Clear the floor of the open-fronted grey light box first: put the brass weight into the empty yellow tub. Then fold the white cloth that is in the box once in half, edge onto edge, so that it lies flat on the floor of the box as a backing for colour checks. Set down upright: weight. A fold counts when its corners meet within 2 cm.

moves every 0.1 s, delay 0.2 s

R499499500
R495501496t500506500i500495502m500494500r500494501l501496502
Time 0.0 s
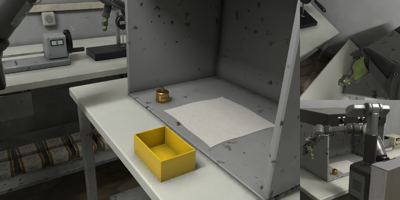C523 R467547538500600500588500547083t516498613i525600610m507602614r489602610l471598591e428498448

R488504490500501500500t500511500i500491503m500489500r500490501l501493504
R479507481500503500500t500508501i500497501m500498500r500496501l500497502
R470510473500504500500t500500499m500499500r500498500l500501499
R465513466500504500500t500502500i500497501m500497500r500498500l500499501
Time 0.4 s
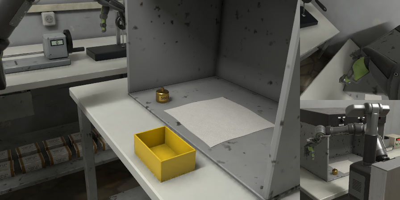C523 R464548535500600500588500547072t516506614i525594612m507595614r489594611l471593593e427497446

R465516460500505500500t500508500i500494501m500497500r500497500l500497501e492494465
R473518454499505500500t501520499i499489502m500494500e504505459
R482520450499505500500t500499500i500502500m500500499e515518454
R496520448499504500500t500506499i500497500m500496500e519526451
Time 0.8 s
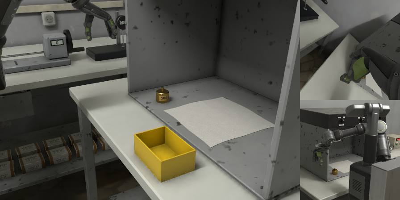C523 R451554521500600501591499541064t516511614i525590612m506593614r489592611l471591594e423493434

R507519448499504501500t500491500i500503500m500501500e517534449
R516518448499504501500m500500501e510537449
R521519450499503500500m500501500e507545450
R526518452499503500500e503551452
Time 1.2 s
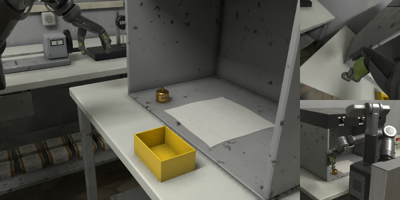C523 R450562500500600501594500535060t516513614i525589613m506591614r489592611l471590594e429503414

R529519454499503500500
R534519458499503500500
R539520466499502500500
R546519478499502500500
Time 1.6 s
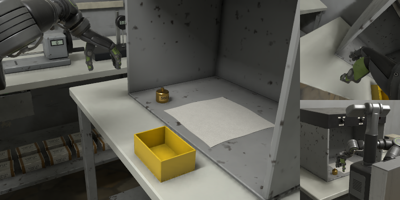C523 R461570480500600501595499532065t516509614i525590612m506591614r489592611l471590594e430523394

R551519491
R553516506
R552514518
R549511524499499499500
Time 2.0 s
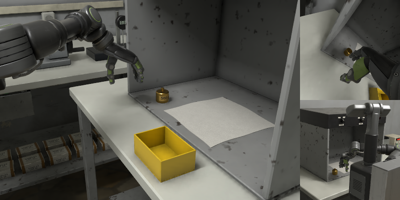C523 R480577473499600501595500530066t516509614i525590612m506591614r489592611l471590594e429533389

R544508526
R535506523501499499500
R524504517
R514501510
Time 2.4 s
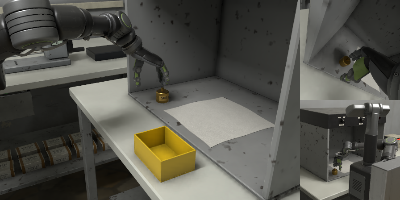C523 R499582481499600499595501531066t516509614i525590612m506591614r489592611l471590594e437523403

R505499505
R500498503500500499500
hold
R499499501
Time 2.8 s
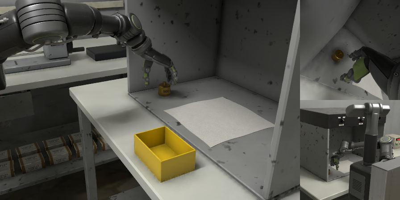C523 R505583485500600500595500531066t516509614i525590612m506591614r489592611l471590594e441522410

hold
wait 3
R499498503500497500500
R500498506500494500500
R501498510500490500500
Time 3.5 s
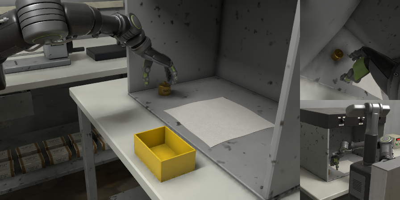C523 R505583485500600500595500532066t516509614i525590612m506591614r489592611l471590594e441521410

R502499513500486500500
R503498516500483499500
R503498517500483499500
R503498517500482500500
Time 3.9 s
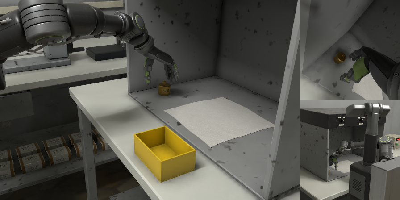C523 R506583489500600500589500546066t516509614i525590612m506591614r489592611l471590594e442522411

R503498516500482500500
R503498515500484500500
R502499513500486500500
R501499510501489500500
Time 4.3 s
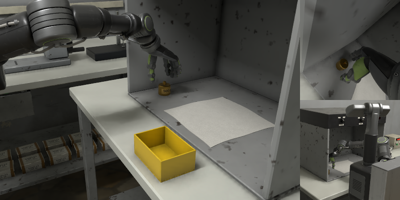C523 R507582496500600500574500567066t516509614i525590612m506591614r489592611l471590594e444524415

R500498507501492499500
R500498504
hold
hold
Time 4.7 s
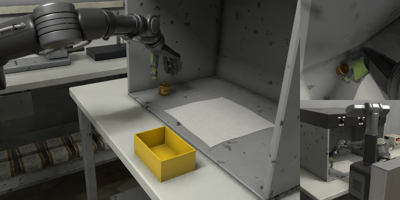C523 R508582500500600500564500577066t516509614i525590612m506591614r489592611l471590594e446527418

hold
Rt500501500m500499500r500499500l500504499
R499501500t500503500i500501500l500500501
R499503501t500508500i500499500m500498500r500499500
R499505502t499500500i500502500m500499500l501500500
R500505503t500498500i500499500l501499500
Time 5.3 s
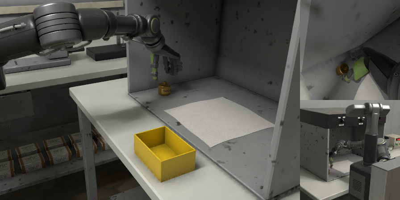C523 R508582500500600501564499577064t517511614i525591612m506591614r489591611l471592594e446527418

R500505502
R499504502
R499504501
R499505501
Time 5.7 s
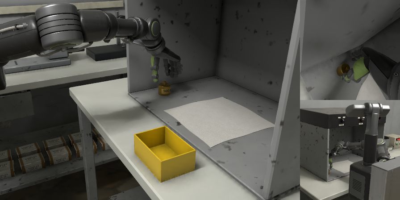C523 R509585501500600500564499577063t516511614i525590612m506590614r489591611l472590595e446527419

R499505501
R499504501
R499504500
R499505500
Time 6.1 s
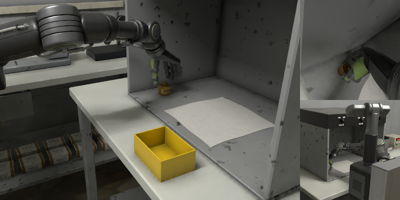C523 R509587501500600501564499577063t516510614i525590612m506590614r489591611l472590594e447528419

R498505500
R498505501
R499504501
R499504500
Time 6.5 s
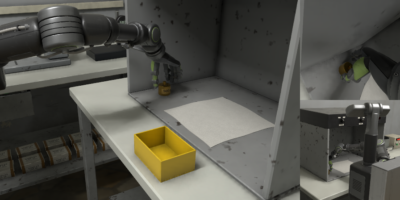C523 R509589501500600500564499577063t516510614i525590612m506590614r489591611l472590594e447529420

R499505500
R499505500t500502500i500503500m500497500r500498500l499503499
R499505501t500503500i500501500r500496500l500499501
R499504501l500496502
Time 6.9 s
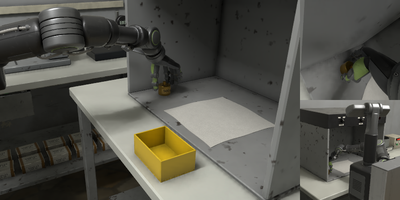C523 R509592501500600500564499577063t516510614i525590612m506590614r489591611l472590594e447530420

R498504500i500498501l500498501
R499504500i500497501l500497501
R499503500i500496501
Rt500503500i500499500m500499500
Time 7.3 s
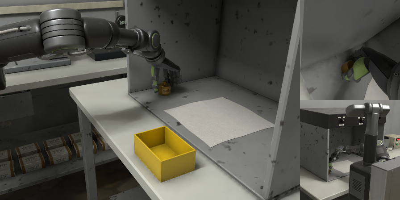C523 R509594501500600501564499577059t517513614i525590613m506587614r489587611l472588595e447530420

Rt500508499i500498500m500497500
Rt500503500i500496501r500497500
Rt500504500i500494501m500495500r500495500
Rt500503500i500495500m500495500
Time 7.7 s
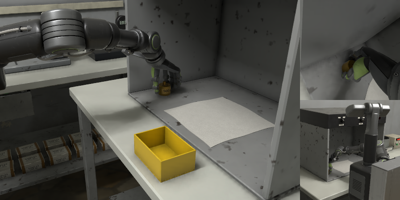C523 R509595501500600500564499577051t517517613i524584613m506585614r489587611l472586596e448531420

Rt500504500i500495500m500495500r500495500
Rt500504500i500494500m500495500r500495500
Ri501494500m500495500r500495500
Rt500499500i501499500m500495500r500495500l500504499
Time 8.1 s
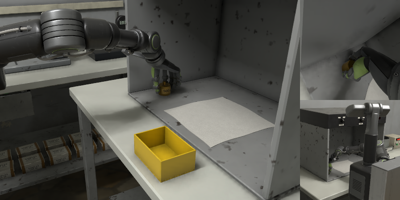C523 R509594501500600500564499577041t517520613i524576614m506580614r489581611l472586596e448531420

Rt499500500i500499500m501500500r500495500
Rt501512498i499495500m500498500r500492500
R498499500t502523494i499489499m500496499r500494500
Rt503530490i499485498m499492498
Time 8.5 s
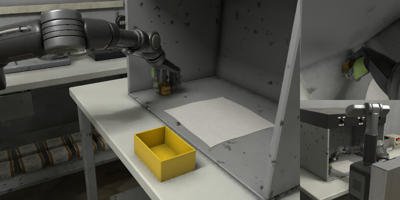C523 R509594501500600500564499577039t516520614i525573614m507577615r489575611l472590595e448531420

Rt503528491
Rt504528491i499484497m500490498r500495499
hold
Rt504528490
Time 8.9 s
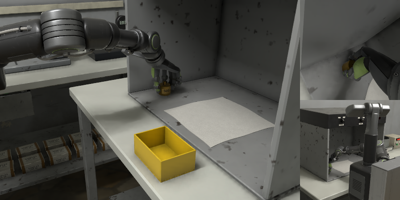C523 R509595501500600500564500577035t516523613i525572614m506577614r489570611l472590595e448531420

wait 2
Rt504525492i498487498m499492498r500497499
R498498500t503520494i498489498m499493498
Rr500498500
Rm500494499r500499500
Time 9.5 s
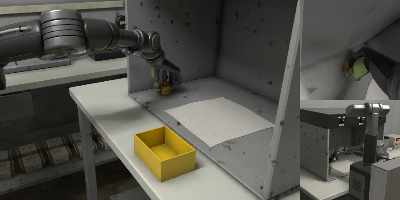C523 R509594501500600500564500577035t516523613i525572614m506577614r489569611l472590595e448531420

R499498500500500500500t504523494i499491499
hold
Rt504525493r500499500
R498495501i499490498
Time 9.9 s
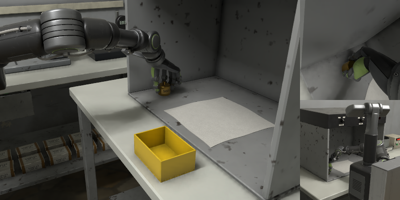C523 R509594501500600500564500577035t516521613i525570614m506575614r489568611l472590595e448530420

R498488501t503525493i499489498m500494499r500498500
R498483501
R499481501t504529491i499488498m500494499
R498483500t504532489i499488498m500493498
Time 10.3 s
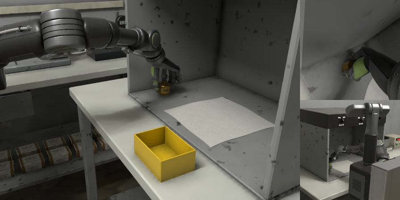C523 R509592501500600500564500577035t517521613i525570614m506575614r488568611l472590595e447530420

Rr501500500
hold
hold
hold
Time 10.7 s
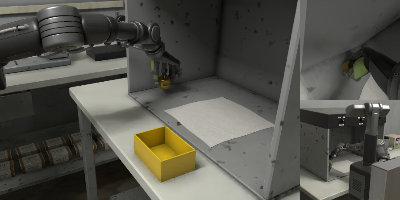C523 R508588501500600500564500577035t517522613i525570614m506575614r489568611l472590595e447529419

R499496495499503500500
R498495489500506500500
R498494481500510499500
R498493474500514499500
R498492468500517500500
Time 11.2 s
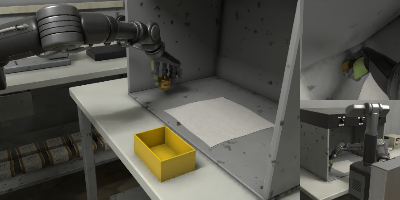C523 R509588499500600500567500574035t517522613i525570614m506575614r489568612l472590595e446528418

R498492466500519500500
R498492465499519500500
R498492464499520500500
R498492463500520500500
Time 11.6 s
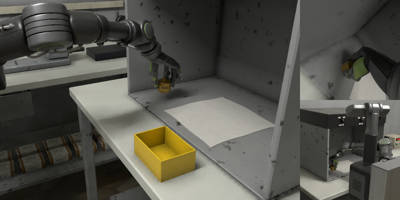C523 R508586487500600501582499557035t517522613i525570614m506575614r489568612l472590595e442526409

R498492464500520500500
R498492463499520500500
R498492464499520500500
R498493464499519500500
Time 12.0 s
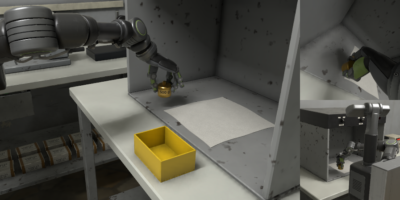C523 R508584472500600501595499532035t517522613i525570614m506575614r489569612l472590595e437527400

R498494464499519501500
R498494463499520501500
R498494464499520500500
R498495464499519500500i499487497r499498499
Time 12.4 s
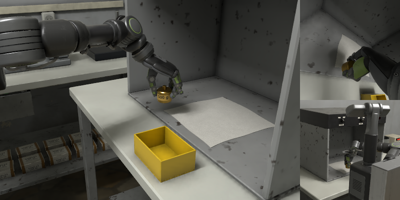C523 R508582456500600500600500505035t517522613i525570614m506575614r489569612l472590595e432530393

R498495464500519500500
R498496464500520500500
R498496463499520500500
R498497464499520501500
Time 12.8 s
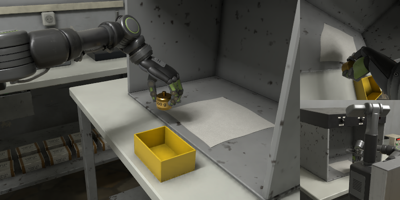C523 R508581441500600501597500477034t517522613i525570614m506575614r488568611l472590595e428536388

R499497464499519501500
R499496464499519500500
R498496464499520500500
R498497464499520500500
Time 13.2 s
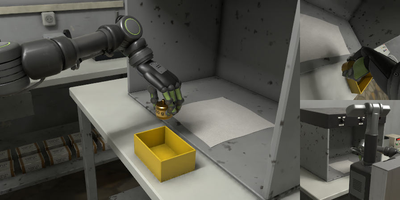C523 R507580426500600501587500451034t516522613i525570614m506575614r488568611l472590595e426541385

R498497465499519500500
R498497469500517500500
R499496474499514500500
R499497481499511500500
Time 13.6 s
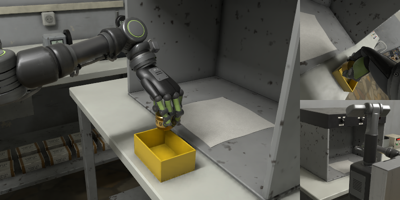C523 R507580411500600500570500429034t516522613i525570614m506575614r488568611l472590595e424545384

R498497488499507500500
R498497494
R499497499500501500500
R499497501
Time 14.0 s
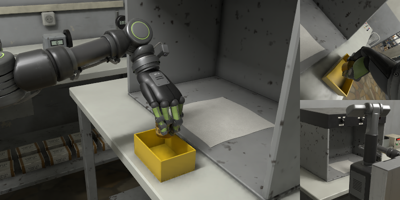C523 R507580402500600500558500418034t516522613i525570614m506575614r488568611l472590595e424545383

hold
hold
R499506500
R499516499
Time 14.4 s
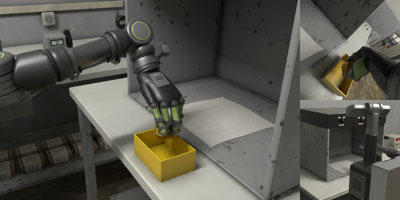C523 R507580402500600500557500418034t516522613i525570614m506575614r488568611l472590595e424545383

R498526499
R498527500
R498522501
R499515501
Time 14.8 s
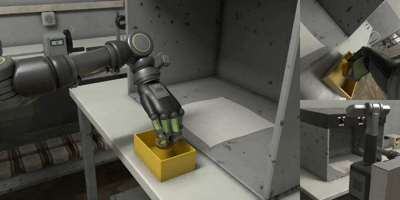C523 R507588401500600500557500418034t516522613i525570614m506575614r488568611l472590595e423547383

R499509501
R499506501
R499503501
hold
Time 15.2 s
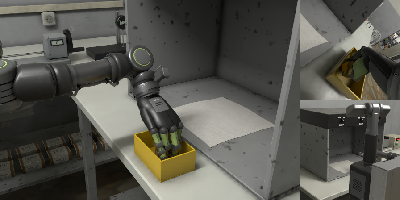C523 R507595401500600500557500418034t516522613i525569614m506575614r488568611l472590595e423548383

hold
hold
R499499501
R499500501
R499501501
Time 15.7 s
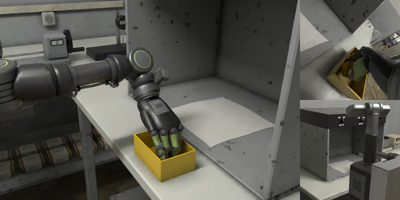C523 R507596402500600500557500418034t516522613i525569614m506575614r488568611l472590595e423548383

R498501500t505531489i498487497r501500500
R499497500
hold
R499498501
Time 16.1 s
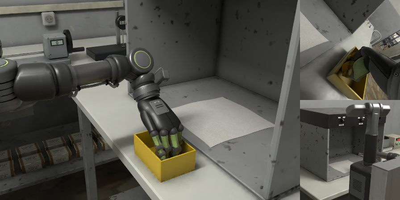C523 R507596402500600500557500418034t516522613i525570614m506575614r488568611l472590595e423548383

hold
hold
hold
R499499501t503518496i499493499m500496499
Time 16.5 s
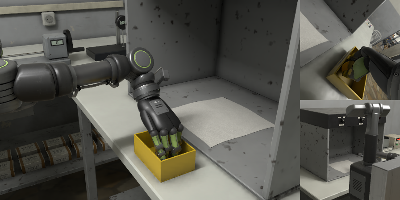C523 R507596402500600500557500418034t517521613i525570614m506575614r489568611l472590595e423548383

Rt500502500i500499500m500499500
Rt500499500i500501500m500501500r500501500l500501500
Rt500499500i500502500m500502500r500502500l500502499
Rt500499500i500503500m500502500r500503500l500502499
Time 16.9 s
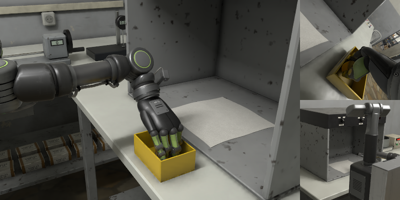C523 R507596402500600500557500418037t517520614i525570614m506575614r489568611l472590595e423548383

Rt500498500i500503500m500503500r500503500l500502499
Rt500495499i500513500m500508500r500511500l499506497
Rt500493499i500518499m500510500r500513501l499505498
Rt500496500m500507500r500513500l499505497
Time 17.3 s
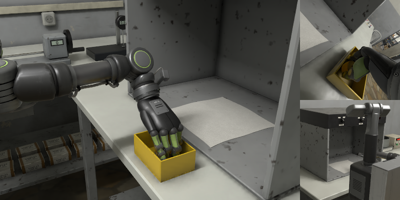C523 R507596402500600500557500418041t516517614i525572614m506578614r489572611l472591594e423548383

Rt500499500i500506499m500503500l500504498
Rt500501500i500499500l500502499
Rl500499500
R499495500i500499500l500498501
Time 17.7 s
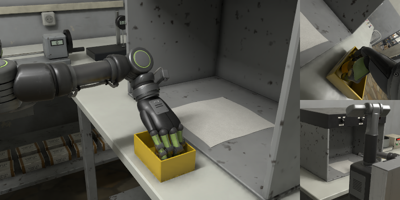C523 R507596402500600500557500418058t516513613i525587613m506586614r489586611l471597591e423548383

R499486500l500498501
R499475501l501497502
R499467501
R500470501l501497502
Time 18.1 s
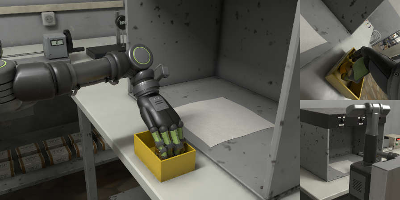C523 R507592401500600500557500418056t516513613i525586613m506586614r489587611l471595592e423548383

R500483501l500497502
Rl500497502
Rl500496502
Rl500497501
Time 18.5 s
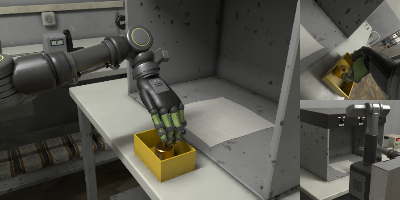C523 R507583402500600500557500418056t516513613i525586613m506586614r489587611l472591594e423547383

Rl500497501
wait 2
R500500501
Rl500499500
hold
Rl500501500
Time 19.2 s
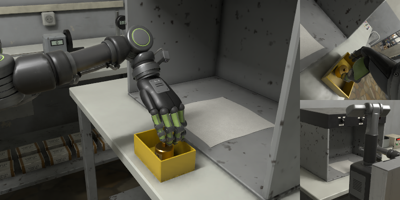C523 R507583402500600500557500418056t516513613i525586613m506586614r489587611l472586596e423546383

Rl500501500
Rt500497500i500504500m500504500r499504500l500503499
R500498504500497500500t500491500i500509498m500509500r499508500l500507497
R501498508500494501500t500486500i500513497m500512500r500510500l500509496
R502497514500490501500t500487500i500511497m500510500r500509500l499508496
R502497519500486501500t500492500m500507500
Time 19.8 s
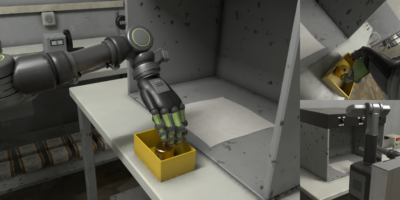C523 R507583402500600500559500419068t516508613i525592612m506593614r488593611l471591594e423546383

R503497522501483501500r500502500
R503497523501481502500r500503499
R504496524501481502500
R504496524501481502500
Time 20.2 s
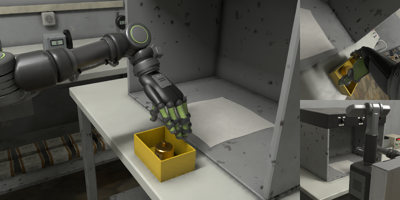C523 R509583410498600500574502433083t516498613i525599610m506601614r489600611l471596592e424545383

R504498524501481501500
R503500524501481501500
R503501525501481502500
R504502526501480502500
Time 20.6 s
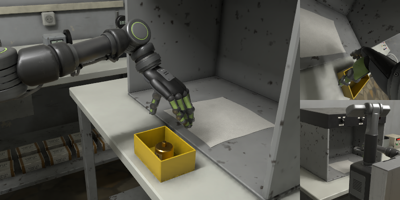C523 R510582419495600500589505455083t516498613i525599610m506602614r489602610l471596592e425543384

R504504526501481502500
R504506527501481501500
R504508527500481501500
R504510528501481501500
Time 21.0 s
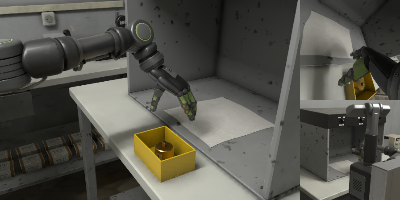C523 R512583430492600499598508481083t516498613i525599610m506602614r489602610l471596592e427539386

R505512528501481502500
R505513528501481502500
R504512526501483501500
R503510524501485501500
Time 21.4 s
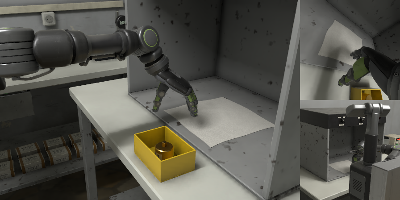C523 R514588441490599497599511509083t516498613i525599610m506602614r489602610l471596592e431534390

R502508518501488501500
R502505513501492500500
R501503507500496500500
hold
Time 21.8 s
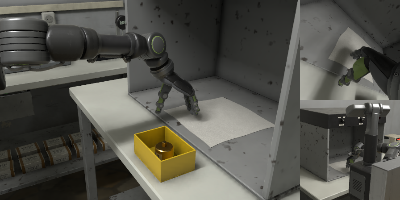C523 R516592450488599496595512528083t516498613i525599610m506602614r489602610l471596592e435531396

hold
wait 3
R499498499
hold
hold
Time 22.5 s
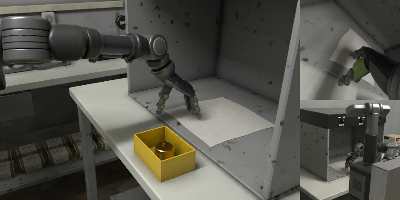C523 R516593451488599496594512531083t516498613i525599610m506602614r489602610l471596592e436530397

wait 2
Ri499501500m500496500r500499500
Ri497501499m499476497r499484503l500496502
Ri494501499m499455480r498458495l500476505
Rm500457463r499449471l503453491
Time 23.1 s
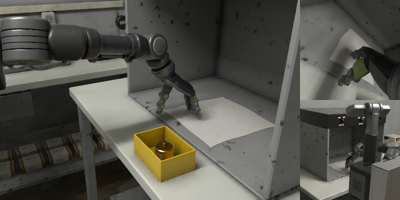C523 R516593450488599496594512530083t516498613i524599610m506601614r489601610l471596592e436531397

Ri496500500m501475464r500465451l503454469
Rm501493477r501490462l502475465
Rr500502481l501494477
Ri499500500m500500496r500500494l500501490
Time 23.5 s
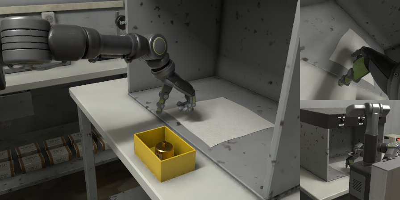C523 R516593450488599496594512530062t516498613i518601609m506551581r487545584l474549583e436531397

Rr500499497
R499501501
R500503501
R501505501
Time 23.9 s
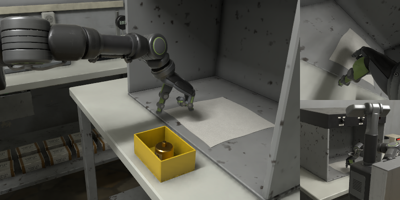C523 R516593450488599496594512530061t516498613i517600609m506550571r488546565l474544559e436531397

R502504502
R502504502
R501504501
R500505501
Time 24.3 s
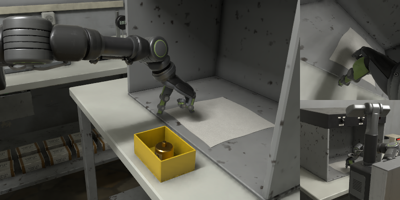C523 R517595451488599496594512530061t516498613i517600609m506550571r488546564l474544559e437531398

R499504501
R499504500
R499505500
R499506500
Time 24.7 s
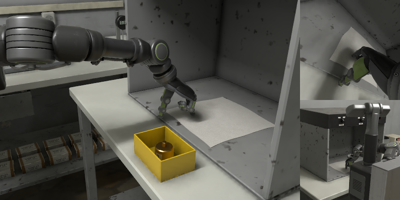C523 R517597451488599496594512531061t516498613i517600609m506550571r488546564l474544559e437531399

R499499500
R499498500i501500500
hold
hold
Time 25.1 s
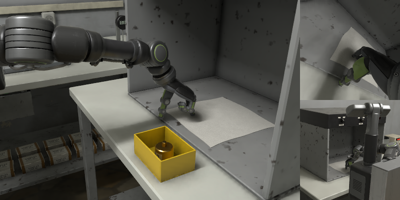C523 R517597451489599496595511531061t516498613i516600609m506550571r488546564l474544559e437531399

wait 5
Ri500499500
hold
hold
R498499500
R493499500
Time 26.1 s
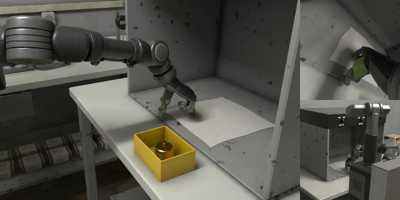C523 R517597451489599496594512530061t516498613i517600609m506550571r488546564l474544559e437531399

R487499501i500499500
R483499502i500498501
R482499502i500499501
R482500502i500500501
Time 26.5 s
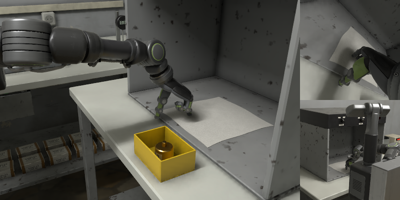C523 R514597451489599496594512530061t516498613i517600609m506550571r488546564l474544559e436531397

R483500502
R483500502i500501500
R482500502i500501500
R483500502
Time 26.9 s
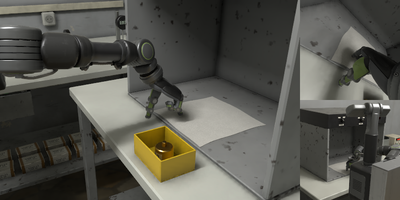C523 R507597452489599496595512530061t516498613i517599609m506550571r488546564l474544559e433534392

R486500502
R491500501
R496498501500499500500
R499491501
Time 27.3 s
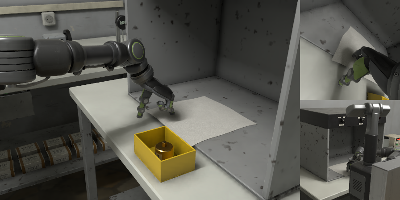C523 R502597452489599496595512530061t516498613i517600609m506550571r488546564l474544559e430537389

R501484501501498498500
R503484503503496494500
R505490505505494489500
R507497506506493486500
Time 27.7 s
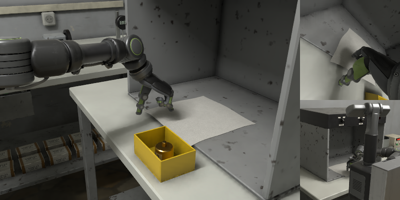C523 R502593452491600497594510533061t516498613i517599609m506550571r488546564l474544559e429538388

R507500506507493485500
R507501506506493485500
R506500505506493486500
R504500504504495490500
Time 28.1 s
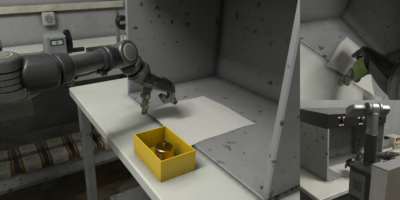C523 R505592455510599506590489541061t516498613i517599609m506550571r488546564l474544559e425544384

R502501503503497493500
hold
R500500501
hold
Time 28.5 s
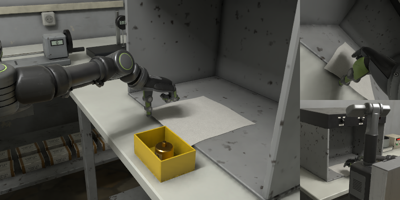C523 R507592456522597512585475546061t516498613i517599609m506550571r488546564l474544559e422550382

hold
hold
hold
R500499501
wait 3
R500506501
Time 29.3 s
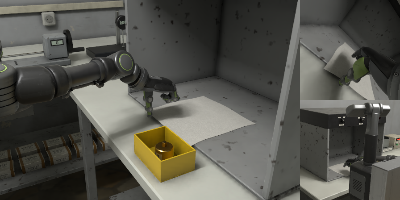C523 R508592456522597512585475546061t516498613i517599609m506550571r488546564l474544559e422550382

R500512501
R502512502
R504506503
R505501503
R505499504
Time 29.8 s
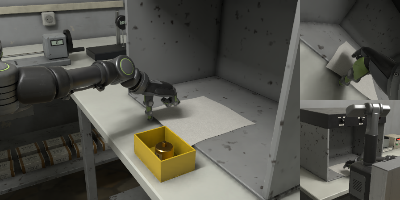C523 R508596457522597512585475546061t516498613i517599609m506550571r488546564l474544559e423549383

R505499503
R504498503
R503497503
R503495503t500503500i500498500
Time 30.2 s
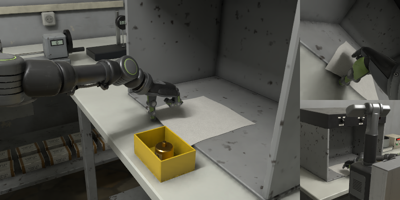C523 R510596458522597512585475546061t516498613i517599609m506550571r488546564l474544559e425545384

R504494503t500505501i500496501m500500499r500500499l501500499
R504494503t500502500i500499500
Rt500501500
hold
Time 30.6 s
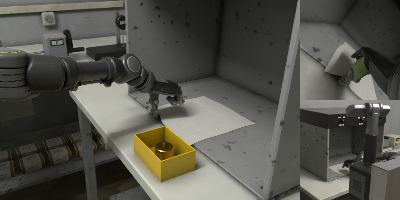C523 R512595459522597512585475546056t516500614i517595611m506550571r488546564l474544558e427542386

R499499501
Rt500501500i499499500r500500501
Rt500504500i500495501r500501500
R499499500t500501500i499500500
Rt500503500
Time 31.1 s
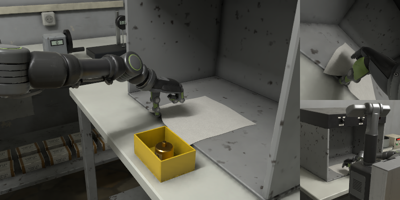C523 R513594459522597512585475546053t516502614i517592611m506550570r488546563l475544558e428541386

R498500500t500503499i500501495
R497500500
R497501500t500504496i501498493
R498502500t500505493i500498494
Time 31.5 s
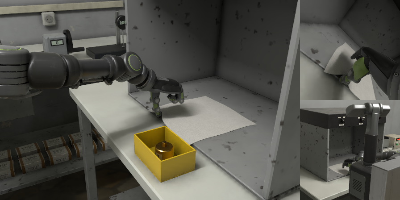C523 R512594459522597512585475546048t517506613i517589610m506550570r488547563l475544558e427542386

R498503500t500505493i500497494
R498503500t501504493i501497495
R498502500t501504493i501496494
R499502500t501505494i501497496
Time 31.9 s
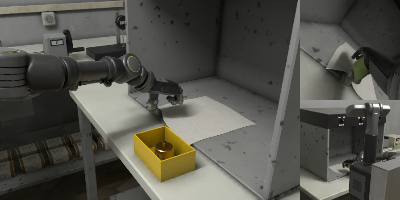C523 R512595459522597512585475546040t517512606i518586602m506550570r488547563l475544558e427542386

R499502501t501505495i501496498
R500502501t501505497
R499502501t500504498i500495500
R499502500t500504499i500496500
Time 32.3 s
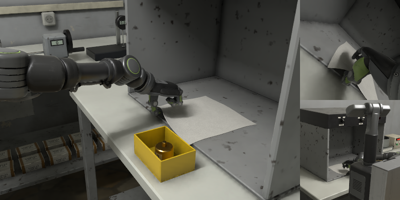C523 R512596458522597512585474546031t518518599i519581597m506550570r488547563l475544558e427543386

Rt500504499i501495500
R499501500t500504499
Rt500504500i501495500
R500501501t500503500
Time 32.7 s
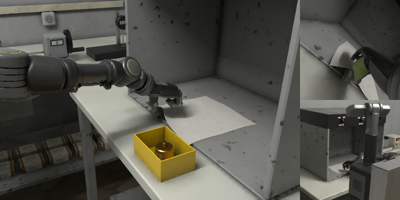C523 R512597458522597512585475546024t518522598i520576598m506550570r488547563l475544558e427543386

Rt500508500i500495500
R499500501t500503500i500496500
R499500501t500503500
Rt500502500
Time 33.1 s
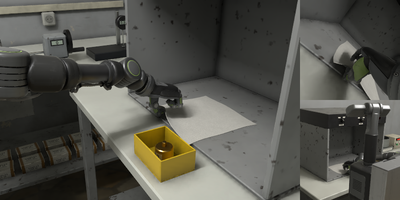C523 R512598458522597512585475546016t518528598i520570598m506550570r488547563l475544558e427542386

Rt500503500
Rt500500499i500498499
Rt501502498i501495498m500499499r500500499l500500499
Rt500499500i500499500m500500501r500499500l499500500
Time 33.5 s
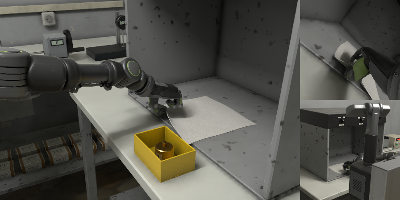C523 R512598458522597512585475546012t518531598i521569598m506550570r488547563l475544558e427542386

Rt500501500i500502500m500500501
Ri500503501r500500501l500500501
hold
hold
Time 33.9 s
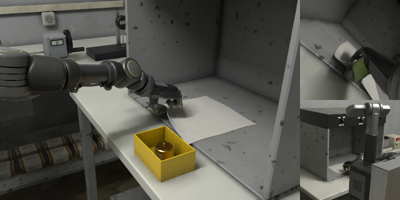C523 R512598458522597512585475546011t519532597i521568597m506550571r488546563l474544558e427542386

hold
Ri500499500
Rt500504500i500495499
hold
Ri501495499
Rt500502500i501496499
Ri501496499
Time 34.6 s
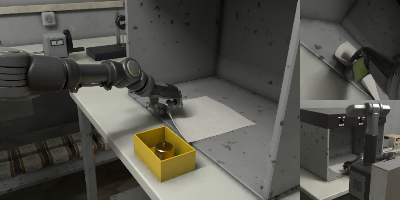C523 R512598458522597512585475546006t519535597i521564597m506550571r488546564l474544558e427542386

Rt499502500i500496499
Ri500496499
Rt500504500i500496499
Rt500504500i500496499
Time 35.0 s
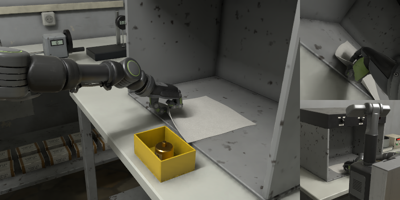C523 R512598458522597512585475546001t518537597i522560596m506550571r488546564l474544558e427542386

Rt500504500i500496499
Rt500504500i500496499
Rt500505500
Rt500501499i500499499
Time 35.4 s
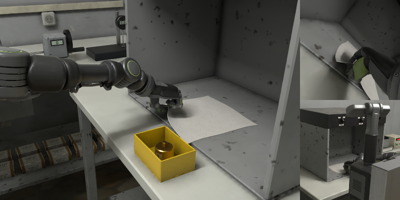C523 R512598458522597512585475546000t518541597i522556595m506550571r488546564l474544558e427542386

Rt501504498i501497498m500500499r500500499l500500499
Rt501504497i501496497m500500497r500500498l500500498
hold
Rm500500497r500500498l500500498
Rm500500497r500500498l500500498
Rr500500498
R499496501500503500500m500500498r500500498l500500498
R499492500500507501500m500500498r500500498
R499488501500511501500
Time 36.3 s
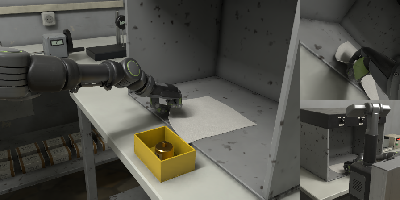C523 R512598458522597512585475546000t518541597i523556595m506550566r488546560l474544555e427542386

R499485501499514501500r500501498l500501499
R498483501499517502500
R499481500499519502500
R502480501499519502500
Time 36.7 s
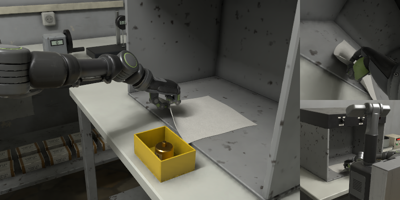C523 R512594458523597509591476534000t518541597i523556595m506550564r488547558l474544553e428541387

R506480504499519501500
R515479509499519499500
R523479514500518498500
R527479517500517497500
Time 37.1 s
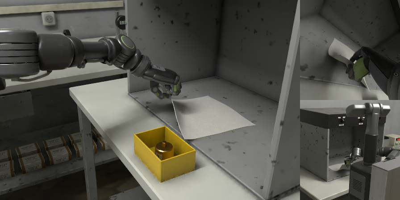C523 R513586458522598502597478508000t518541597i523556595m506550564r488547557l474545553e432533392

R526481517500515497500
R519485513499510498500
R512489509500507499500
hold
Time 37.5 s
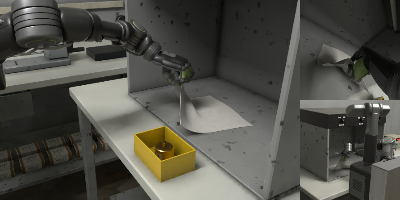C523 R523578464524597496596475485000t518541597i523556595m506550564r488547557l474545553e440522408

R501498501500501499500
R499499500
hold
hold
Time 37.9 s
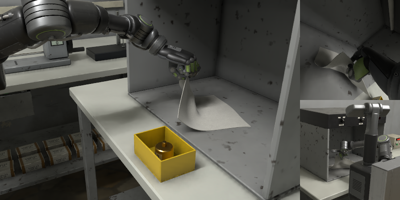C523 R527576466525597494594475479000t518541597i523556595m506550564r488547557l474545553e442521414

hold
hold
R498498500
hold
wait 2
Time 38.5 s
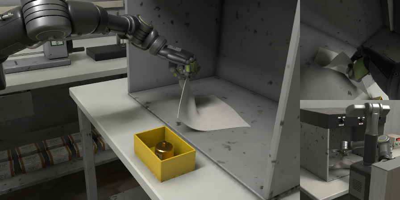C523 R526576466525597494594474479000t518541597i523556595m506550564r488547557l474545553e442520413

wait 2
R505502505500499499500
R512504511499498497500
R519507516499497496500
R523508519499497496500
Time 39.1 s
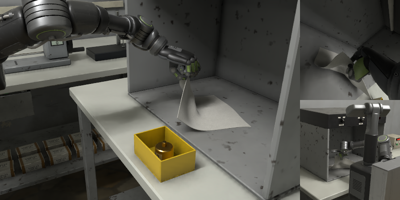C523 R528576467526596495594474480000t518541597i523556595m506550564r488547557l474545553e442521414

R525509519500496496500
R524510518500494496500
R521514516500490496500
R518518514500486497500
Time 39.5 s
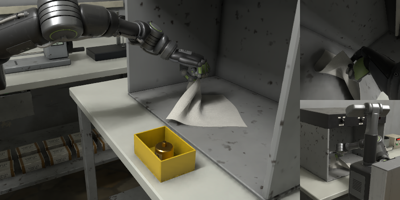C523 R538580475531595495594469485000t518541597i523556595m506550564r488547557l474545553e446523424

R515521512500483498500
R513522510500482498500
R510520509500483498500
R509518508500485499500
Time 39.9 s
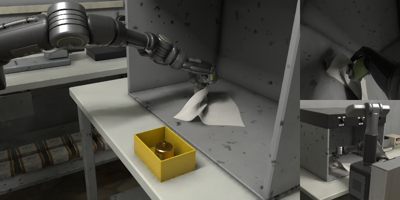C523 R545588480534594501594466504000t518541597i523556595m506550564r488547557l474545553e449529429

R507513506500488499500
R504508504501492499500
R501502502501496499500
hold
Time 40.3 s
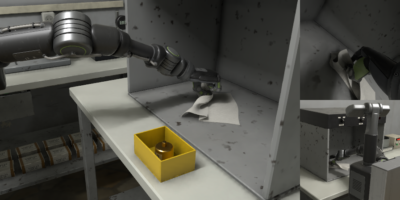C523 R549595483534594508591465522000t518541597i523556595m506550564r488547557l474545553e450534431

R499499500
hold
hold
hold
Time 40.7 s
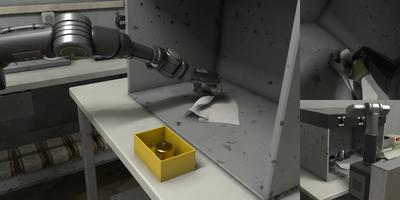C523 R550596484535593509590464523000t518541597i523556595m506550564r488547557l474545553e450535431

hold
hold
hold
hold
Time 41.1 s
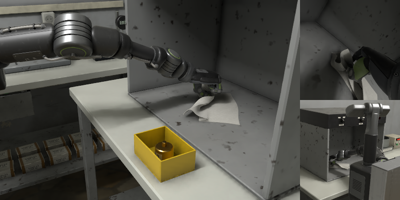C523 R550596484535593509590464523000t518541597i523556595m506550564r488547557l474545553e450535431

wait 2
R496492500499502501500
R494484499499504502500
R492476498499507502500
R493475498500507502500e498490495
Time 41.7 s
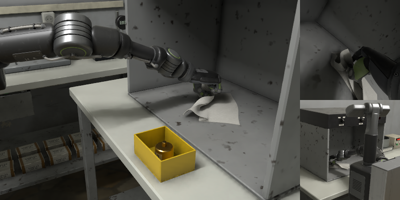C523 R549595483534594509591465522000t518541597i523556595m506550564r488547557l474545553e450535431

R503480498500504500500
R514488499500501497500
R518495500500498495500
R515498501501498495500
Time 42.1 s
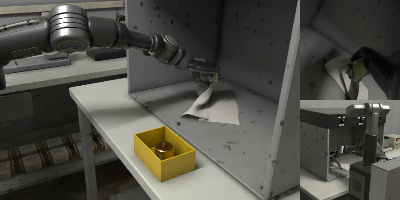C523 R548586482533594506593467515000t518541597i523556595m506550564r488547557l474545553e449531429

R507499500
hold
R499499500500499499500
hold
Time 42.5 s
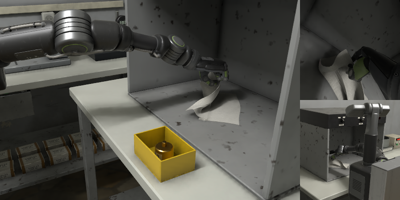C523 R554585482538592507591462517000t518541597i523556595m506550564r488547557l474545553e450534433

hold
hold
hold
hold
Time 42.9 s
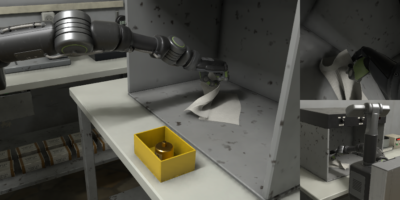C523 R555585482538592507590461517000t518541597i523556595m506550564r488547557l474545553e450534433

hold
hold
hold
hold
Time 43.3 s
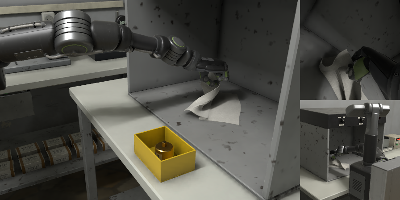C523 R555585482538592507590461517000t518541597i523556595m506550564r488547557l474545553e450534433

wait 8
R490496498500500501500
R481493494499500502500
R471490489499501504500
R464489486499500505500
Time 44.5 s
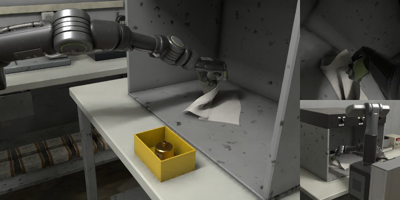C523 R553585482537592507591462517000t518541597i523556595m506550564r488547557l474545553e450533431

R461491483499499505500
R462495479499498504500
R463497476499497504500
R464499475499497503500
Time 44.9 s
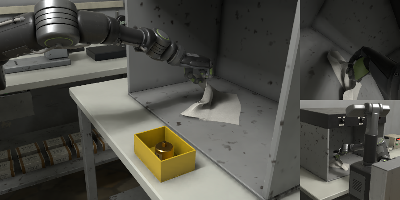C523 R539581476532594506593467518000t518541597i523556595m506550564r488547557l474545553e446526418

R464500474499497503500e478513456
R464501474499497503500
R465504474499497503500
R465508476499497503500
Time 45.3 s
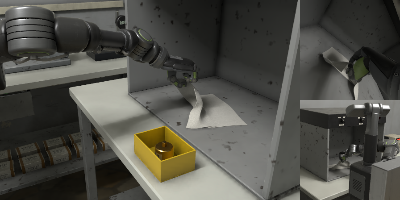C523 R524581465529595507593470522000t518541597i523556595m506550564r488547557l474545553e438527401

R466510477499497503500
R467511478499497503500
R474509482499498503500
R481507487
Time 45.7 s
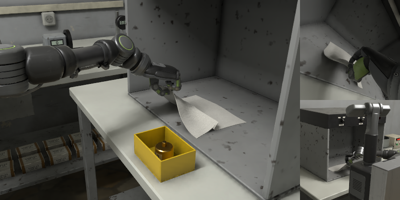C523 R511584455526596507593473526000t518541597i523556595m506550564r488547557l474545553e426541385

R490504493
hold
hold
hold
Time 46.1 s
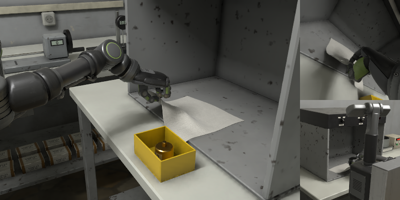C523 R504586451524597507593475527000t518541597i523556595m506550564r488547557l474545553e418556381

hold
hold
R500500501
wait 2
R499499501
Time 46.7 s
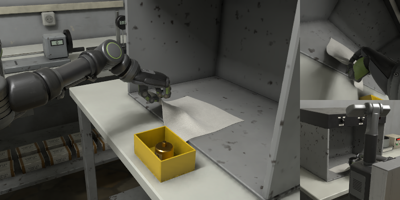C523 R504586451523597507593476527000t518541597i523556595m506550564r488547557l474545553e418556381

hold
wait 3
R503496502500502499500
R508492503501504497500
R514488503501508495500
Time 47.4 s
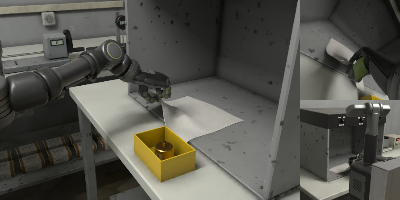C523 R504586451523597507593476527000t518541597i523556595m506550564r488547557l474545553e418556381

R519486504501511494500
R527485506501512495500
R534487508500510497500
R538491511500507500500
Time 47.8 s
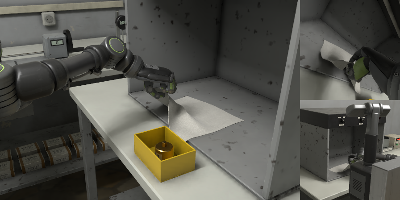C523 R510582451529595505594470517000t518541597i523556595m506550564r488547557l474545553e423548383

R538497515499503503500
R535504521499496505500
R530510526499490506500e523488538
R526513526499487506500e521498535
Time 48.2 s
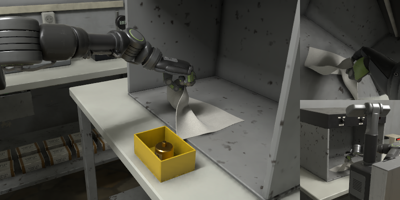C523 R525579455530595502595470508000t518541597i523556595m506550564r488547557l474545553e434528395

R522512524499488506500e518505531
R516508518500490504500e513505524
R511505513500493502500e509507516
R505501506e504504507
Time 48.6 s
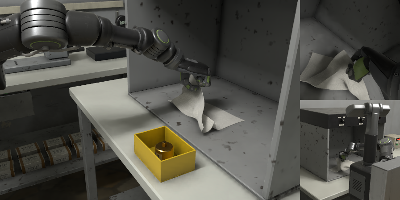C523 R536584465521598504595479522000t518541597i523556595m506550564r488547557l474545553e442525410

R501500502500499500500e501502502
R499499500
hold
hold
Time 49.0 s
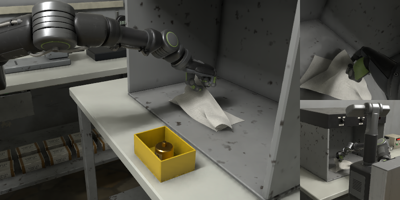C523 R539585469518598505594481528000t518541597i523556595m506550564r488547557l474545553e445527415

hold
hold
R498498500
hold
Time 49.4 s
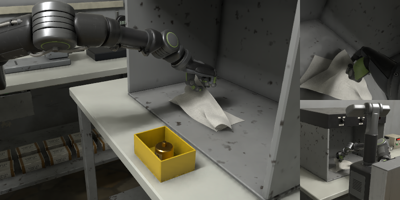C523 R539586469518598505594481528000t518541597i523556595m506550564r488547557l474545553e445527415

hold
hold
hold
hold
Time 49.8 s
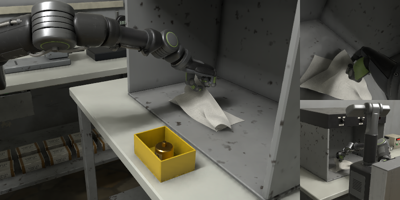C523 R539585469518598505594481528000t518541597i523556595m506550564r488547557l474545553e445527415

R497502507
R495506515500500501500
R494510524
R494512529499499501500
R495514530499497501500
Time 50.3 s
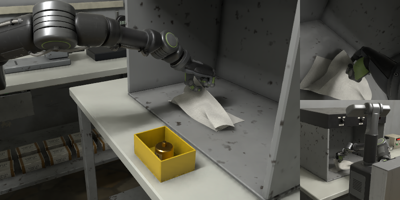C523 R538587471518598505594481528000t518541597i523556595m506550564r488547557l474545553e445527416

R496514529500496501500
R497512523500497501500
R498508517500498501500
R498503509
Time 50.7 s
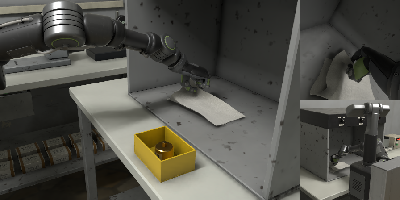C523 R537593483516599505594483531000t518541597i523556595m506550564r488547557l474545553e448528425

R498500503500499500500
hold
R499499500
hold
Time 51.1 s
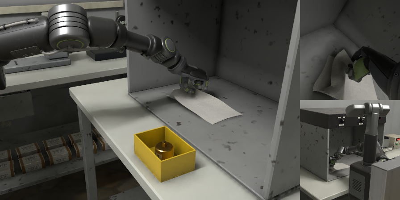C523 R536595487515599505593485533000t518541597i523556595m506550564r488547557l474545553e449530428

hold
hold
hold
R494500500500501499500
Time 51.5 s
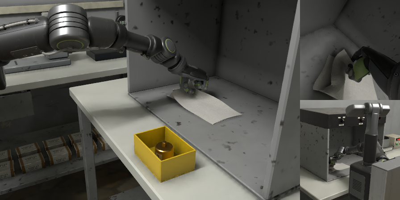C523 R536595487515599505593485533000t518541597i523556595m506550564r488547557l474545553e449530428

R490501500501501498500
R488502500501501497500
R489502500
R492502500500501499500
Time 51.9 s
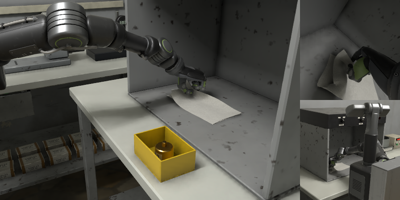C523 R534596487516598506593483532000t518541597i523556595m506550564r488547557l474545553e448529427

R496500500
hold
hold
R501499501500500501500t501503498i500498499m500500501r500500501l500500501
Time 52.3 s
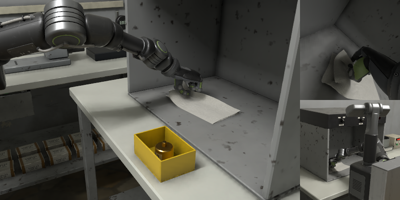C523 R532597487518598506593481531000t518541597i523556595m506550564r488547557l474545553e448527425

R503499502499500502500t500497500i499505501m500500502r500499502l501499502
R505498503499500502500t500490500i498513502m500498504r500499503l500499502
R505498503499501502500t500488501i498515502m500499504r500500502
R505498503499501502500m500499503r500500502l500500501
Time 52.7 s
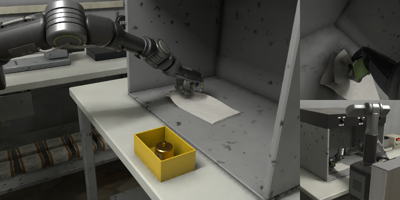C523 R533597488516599505593483531000t518540597i522559595m506550566r488547559l474545554e448528426

R504498503499500502500t500495500i499505501m500500502r500500504l500500503
R504498503499500502500m500501502
R504499503500500502500
R505499503500501502500
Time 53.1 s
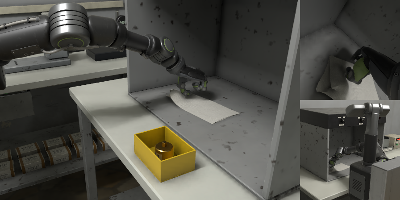C523 R536596489513599504594487531015t518529598i520572597m506549569r488547563l474544556e449529430

R504499502499501502500
R502498501499500502500
R499499501499500502500
hold
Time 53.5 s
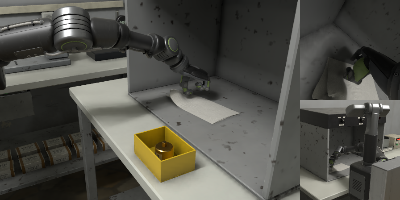C523 R538596489510599503595490530016t518529597i520572598m506550570r488547564l474544558e450532433

hold
hold
R497491499500499501500t501497500i500503500
R495482498499498502500t500492501i499508500
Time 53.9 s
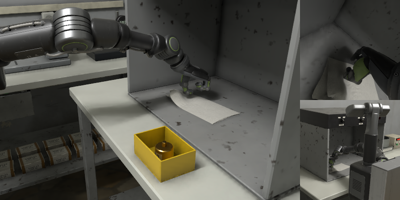C523 R537596490508600502595492530016t518529597i520572598m506550571r488547564l474544558e450532433

R489474497499496503500t500488504i498513503
R482473496498494504500t498486510i497515510
R472479495498492504500t498485514i498515512
R463487495498491504500t498481511i499512507
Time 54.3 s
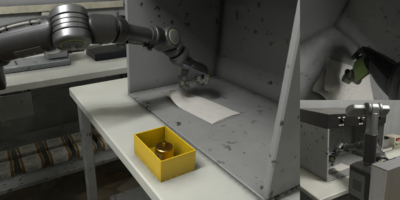C523 R535589489505600502594495534030t518520600i519582600m506550571r488547564l474544558e449530431

R457493495499491504500i500506501
R456496495499491503500i500504499
R458499496498491503500
R460503498498492504500
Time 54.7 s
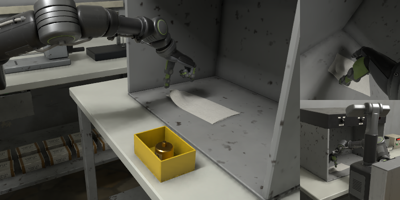C523 R520584486500600500589500545057t516500613i517597610m506550571r488547564l474544558e446524420

R464508499498494504500
R468511500498495503500
R475510501499496502500
R482508501499497502500
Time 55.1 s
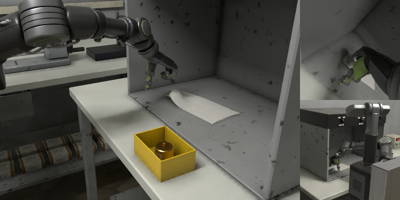C523 R505586485496600497584505554060t516499613i517600609m506550571r488547564l474544558e442523410

R490504501
hold
hold
hold
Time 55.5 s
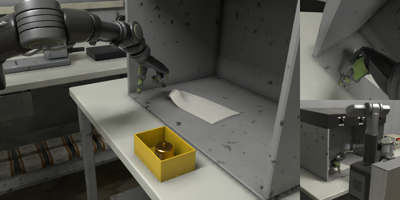C523 R499589485494600496582507557060t516499613i517600609m506550571r488547564l474544558e440524407

R499499501
hold
R499499502
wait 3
R499506500
R500513500
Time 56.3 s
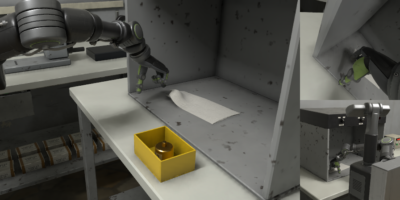C523 R499589486494600496582507557060t516499613i517600609m506550571r488547564l474544558e441524408

R502517499
R504514498
R507508494
R510502491
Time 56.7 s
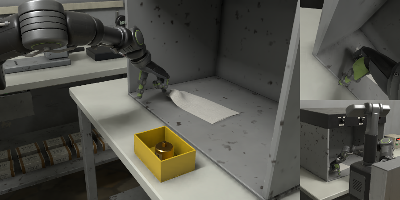C523 R499594485494600496582507557060t516499613i517600609m506550571r488547564l474544558e441525408

R512498489
R511495491
R509491495
R506486499
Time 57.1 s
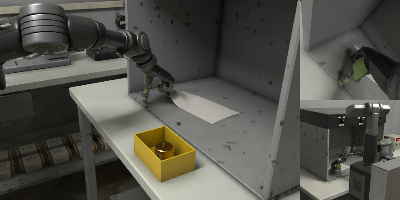C523 R504595482494600496582507557060t516499613i517600609m506550571r488547564l474544558e442526408

R504483501
R504482502
R504484501
R503486501
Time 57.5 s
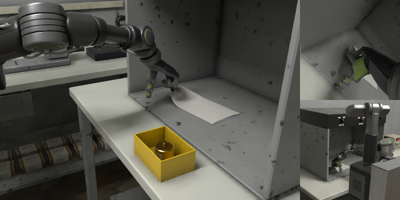C523 R507590481494600496582507557060t516499613i517600609m506550571r488547564l474544558e441526408

R501490501
hold
hold
hold
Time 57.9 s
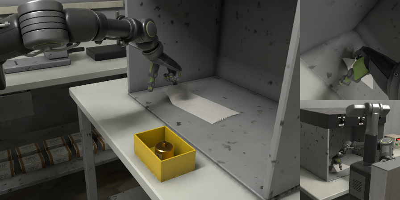C523 R508586481494600496582507557060t516499613i517600609m506550571r488547564l474544558e441525408

hold
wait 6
R494500502
R489502503
R486505501
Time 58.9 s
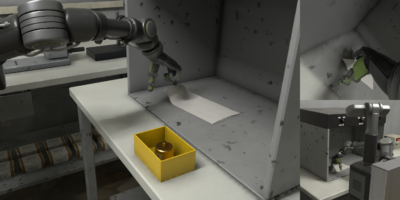C523 R508586481494600496582507557060t516499613i517600609m506550571r488547564l474544558e441525408

R486508499
R486510497
R487510496
R488510497
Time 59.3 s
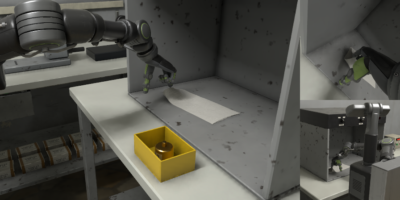C523 R503588482494600496582507557060t516499613i517600609m506550571r488547564l474544558e440525406

R489510498
R491510499
R492509500
R492510500
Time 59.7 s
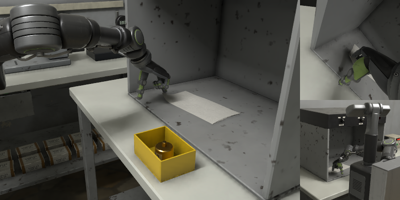C523 R499592480494600496582507557060t516499613i517600609m506550571r488547564l474544558e439526403

R493509500
hold
R498500500
R499492500
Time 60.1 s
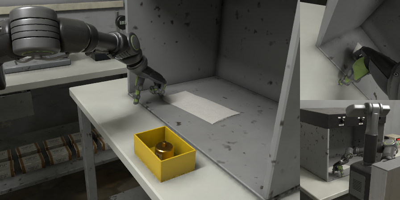C523 R496597480494600496582507557060t516499613i517600609m506550571r488547564l474544558e439527402

R499484499
R499477497500501500500
R500475494
R502477487500502500500
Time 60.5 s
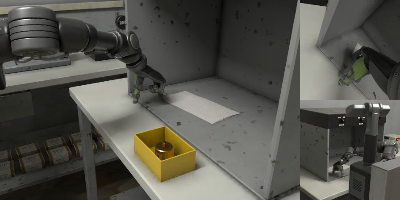C523 R496594480494600496582507557060t516499613i517600609m506550571r488547564l474544558e438527402

R504480481500503500500
R504484481500503500500
R503489485499503500500
R501494493
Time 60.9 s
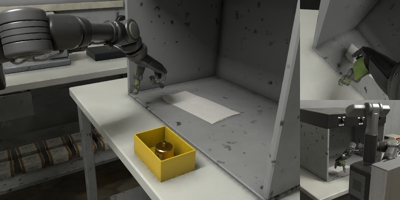C523 R497585475494600497584507554060t516499613i517600609m506550571r488547564l474544558e435527397

hold
R500499501
hold
hold
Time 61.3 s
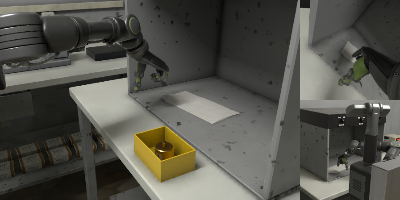C523 R498582471494600496585507552060t516499613i517600609m506550571r488547564l474544558e434528395

R494493495501501499500
R488486488501503498500
R481477480501505498500
R476471475501506498500
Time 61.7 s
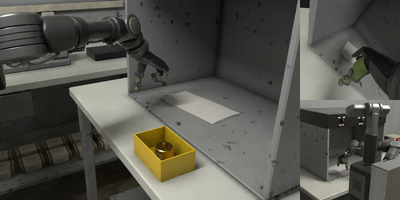C523 R498582470494600497585507552060t516499613i517600609m506550571r488547564l474544558e433529394

R474468473501506497500
R475470474501506497500
R481476479500505498500
R487484486500504499500e492512494
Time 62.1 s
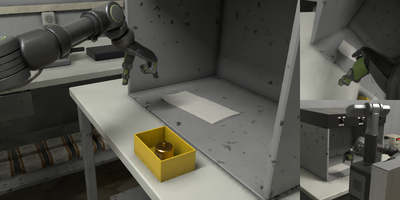C523 R489571460498600499589502545060t516498613i517600609m506550571r488547564l474544558e425540385

R493492493
hold
hold
R500499501
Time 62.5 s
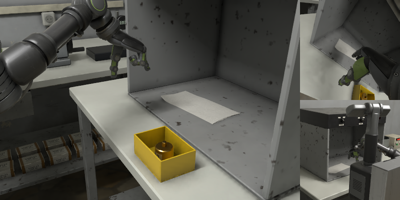C523 R483564454500600500592499540060t516498613i517600609m506550571r488547564l474544558e421548382

hold
hold
hold
hold
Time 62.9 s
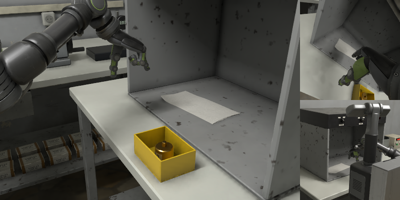C523 R483564454500600500592500540060t516498613i517600609m506550571r488547564l474544558e421548382

hold
hold
hold
hold
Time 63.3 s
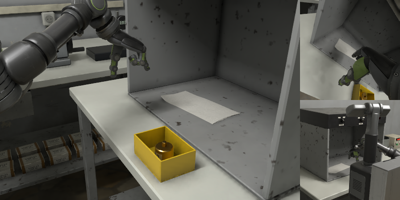C523 R483564454500600500592500540060t516498613i517600609m506550571r488547564l474544558e421548382

hold
hold
hold
hold
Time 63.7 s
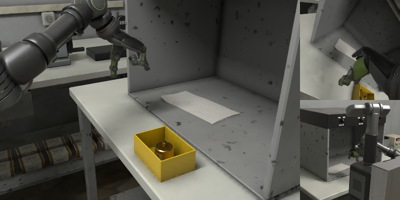C523 R483564454500600500592500540060t516498613i517600609m506550571r488547564l474544558e421548382

done
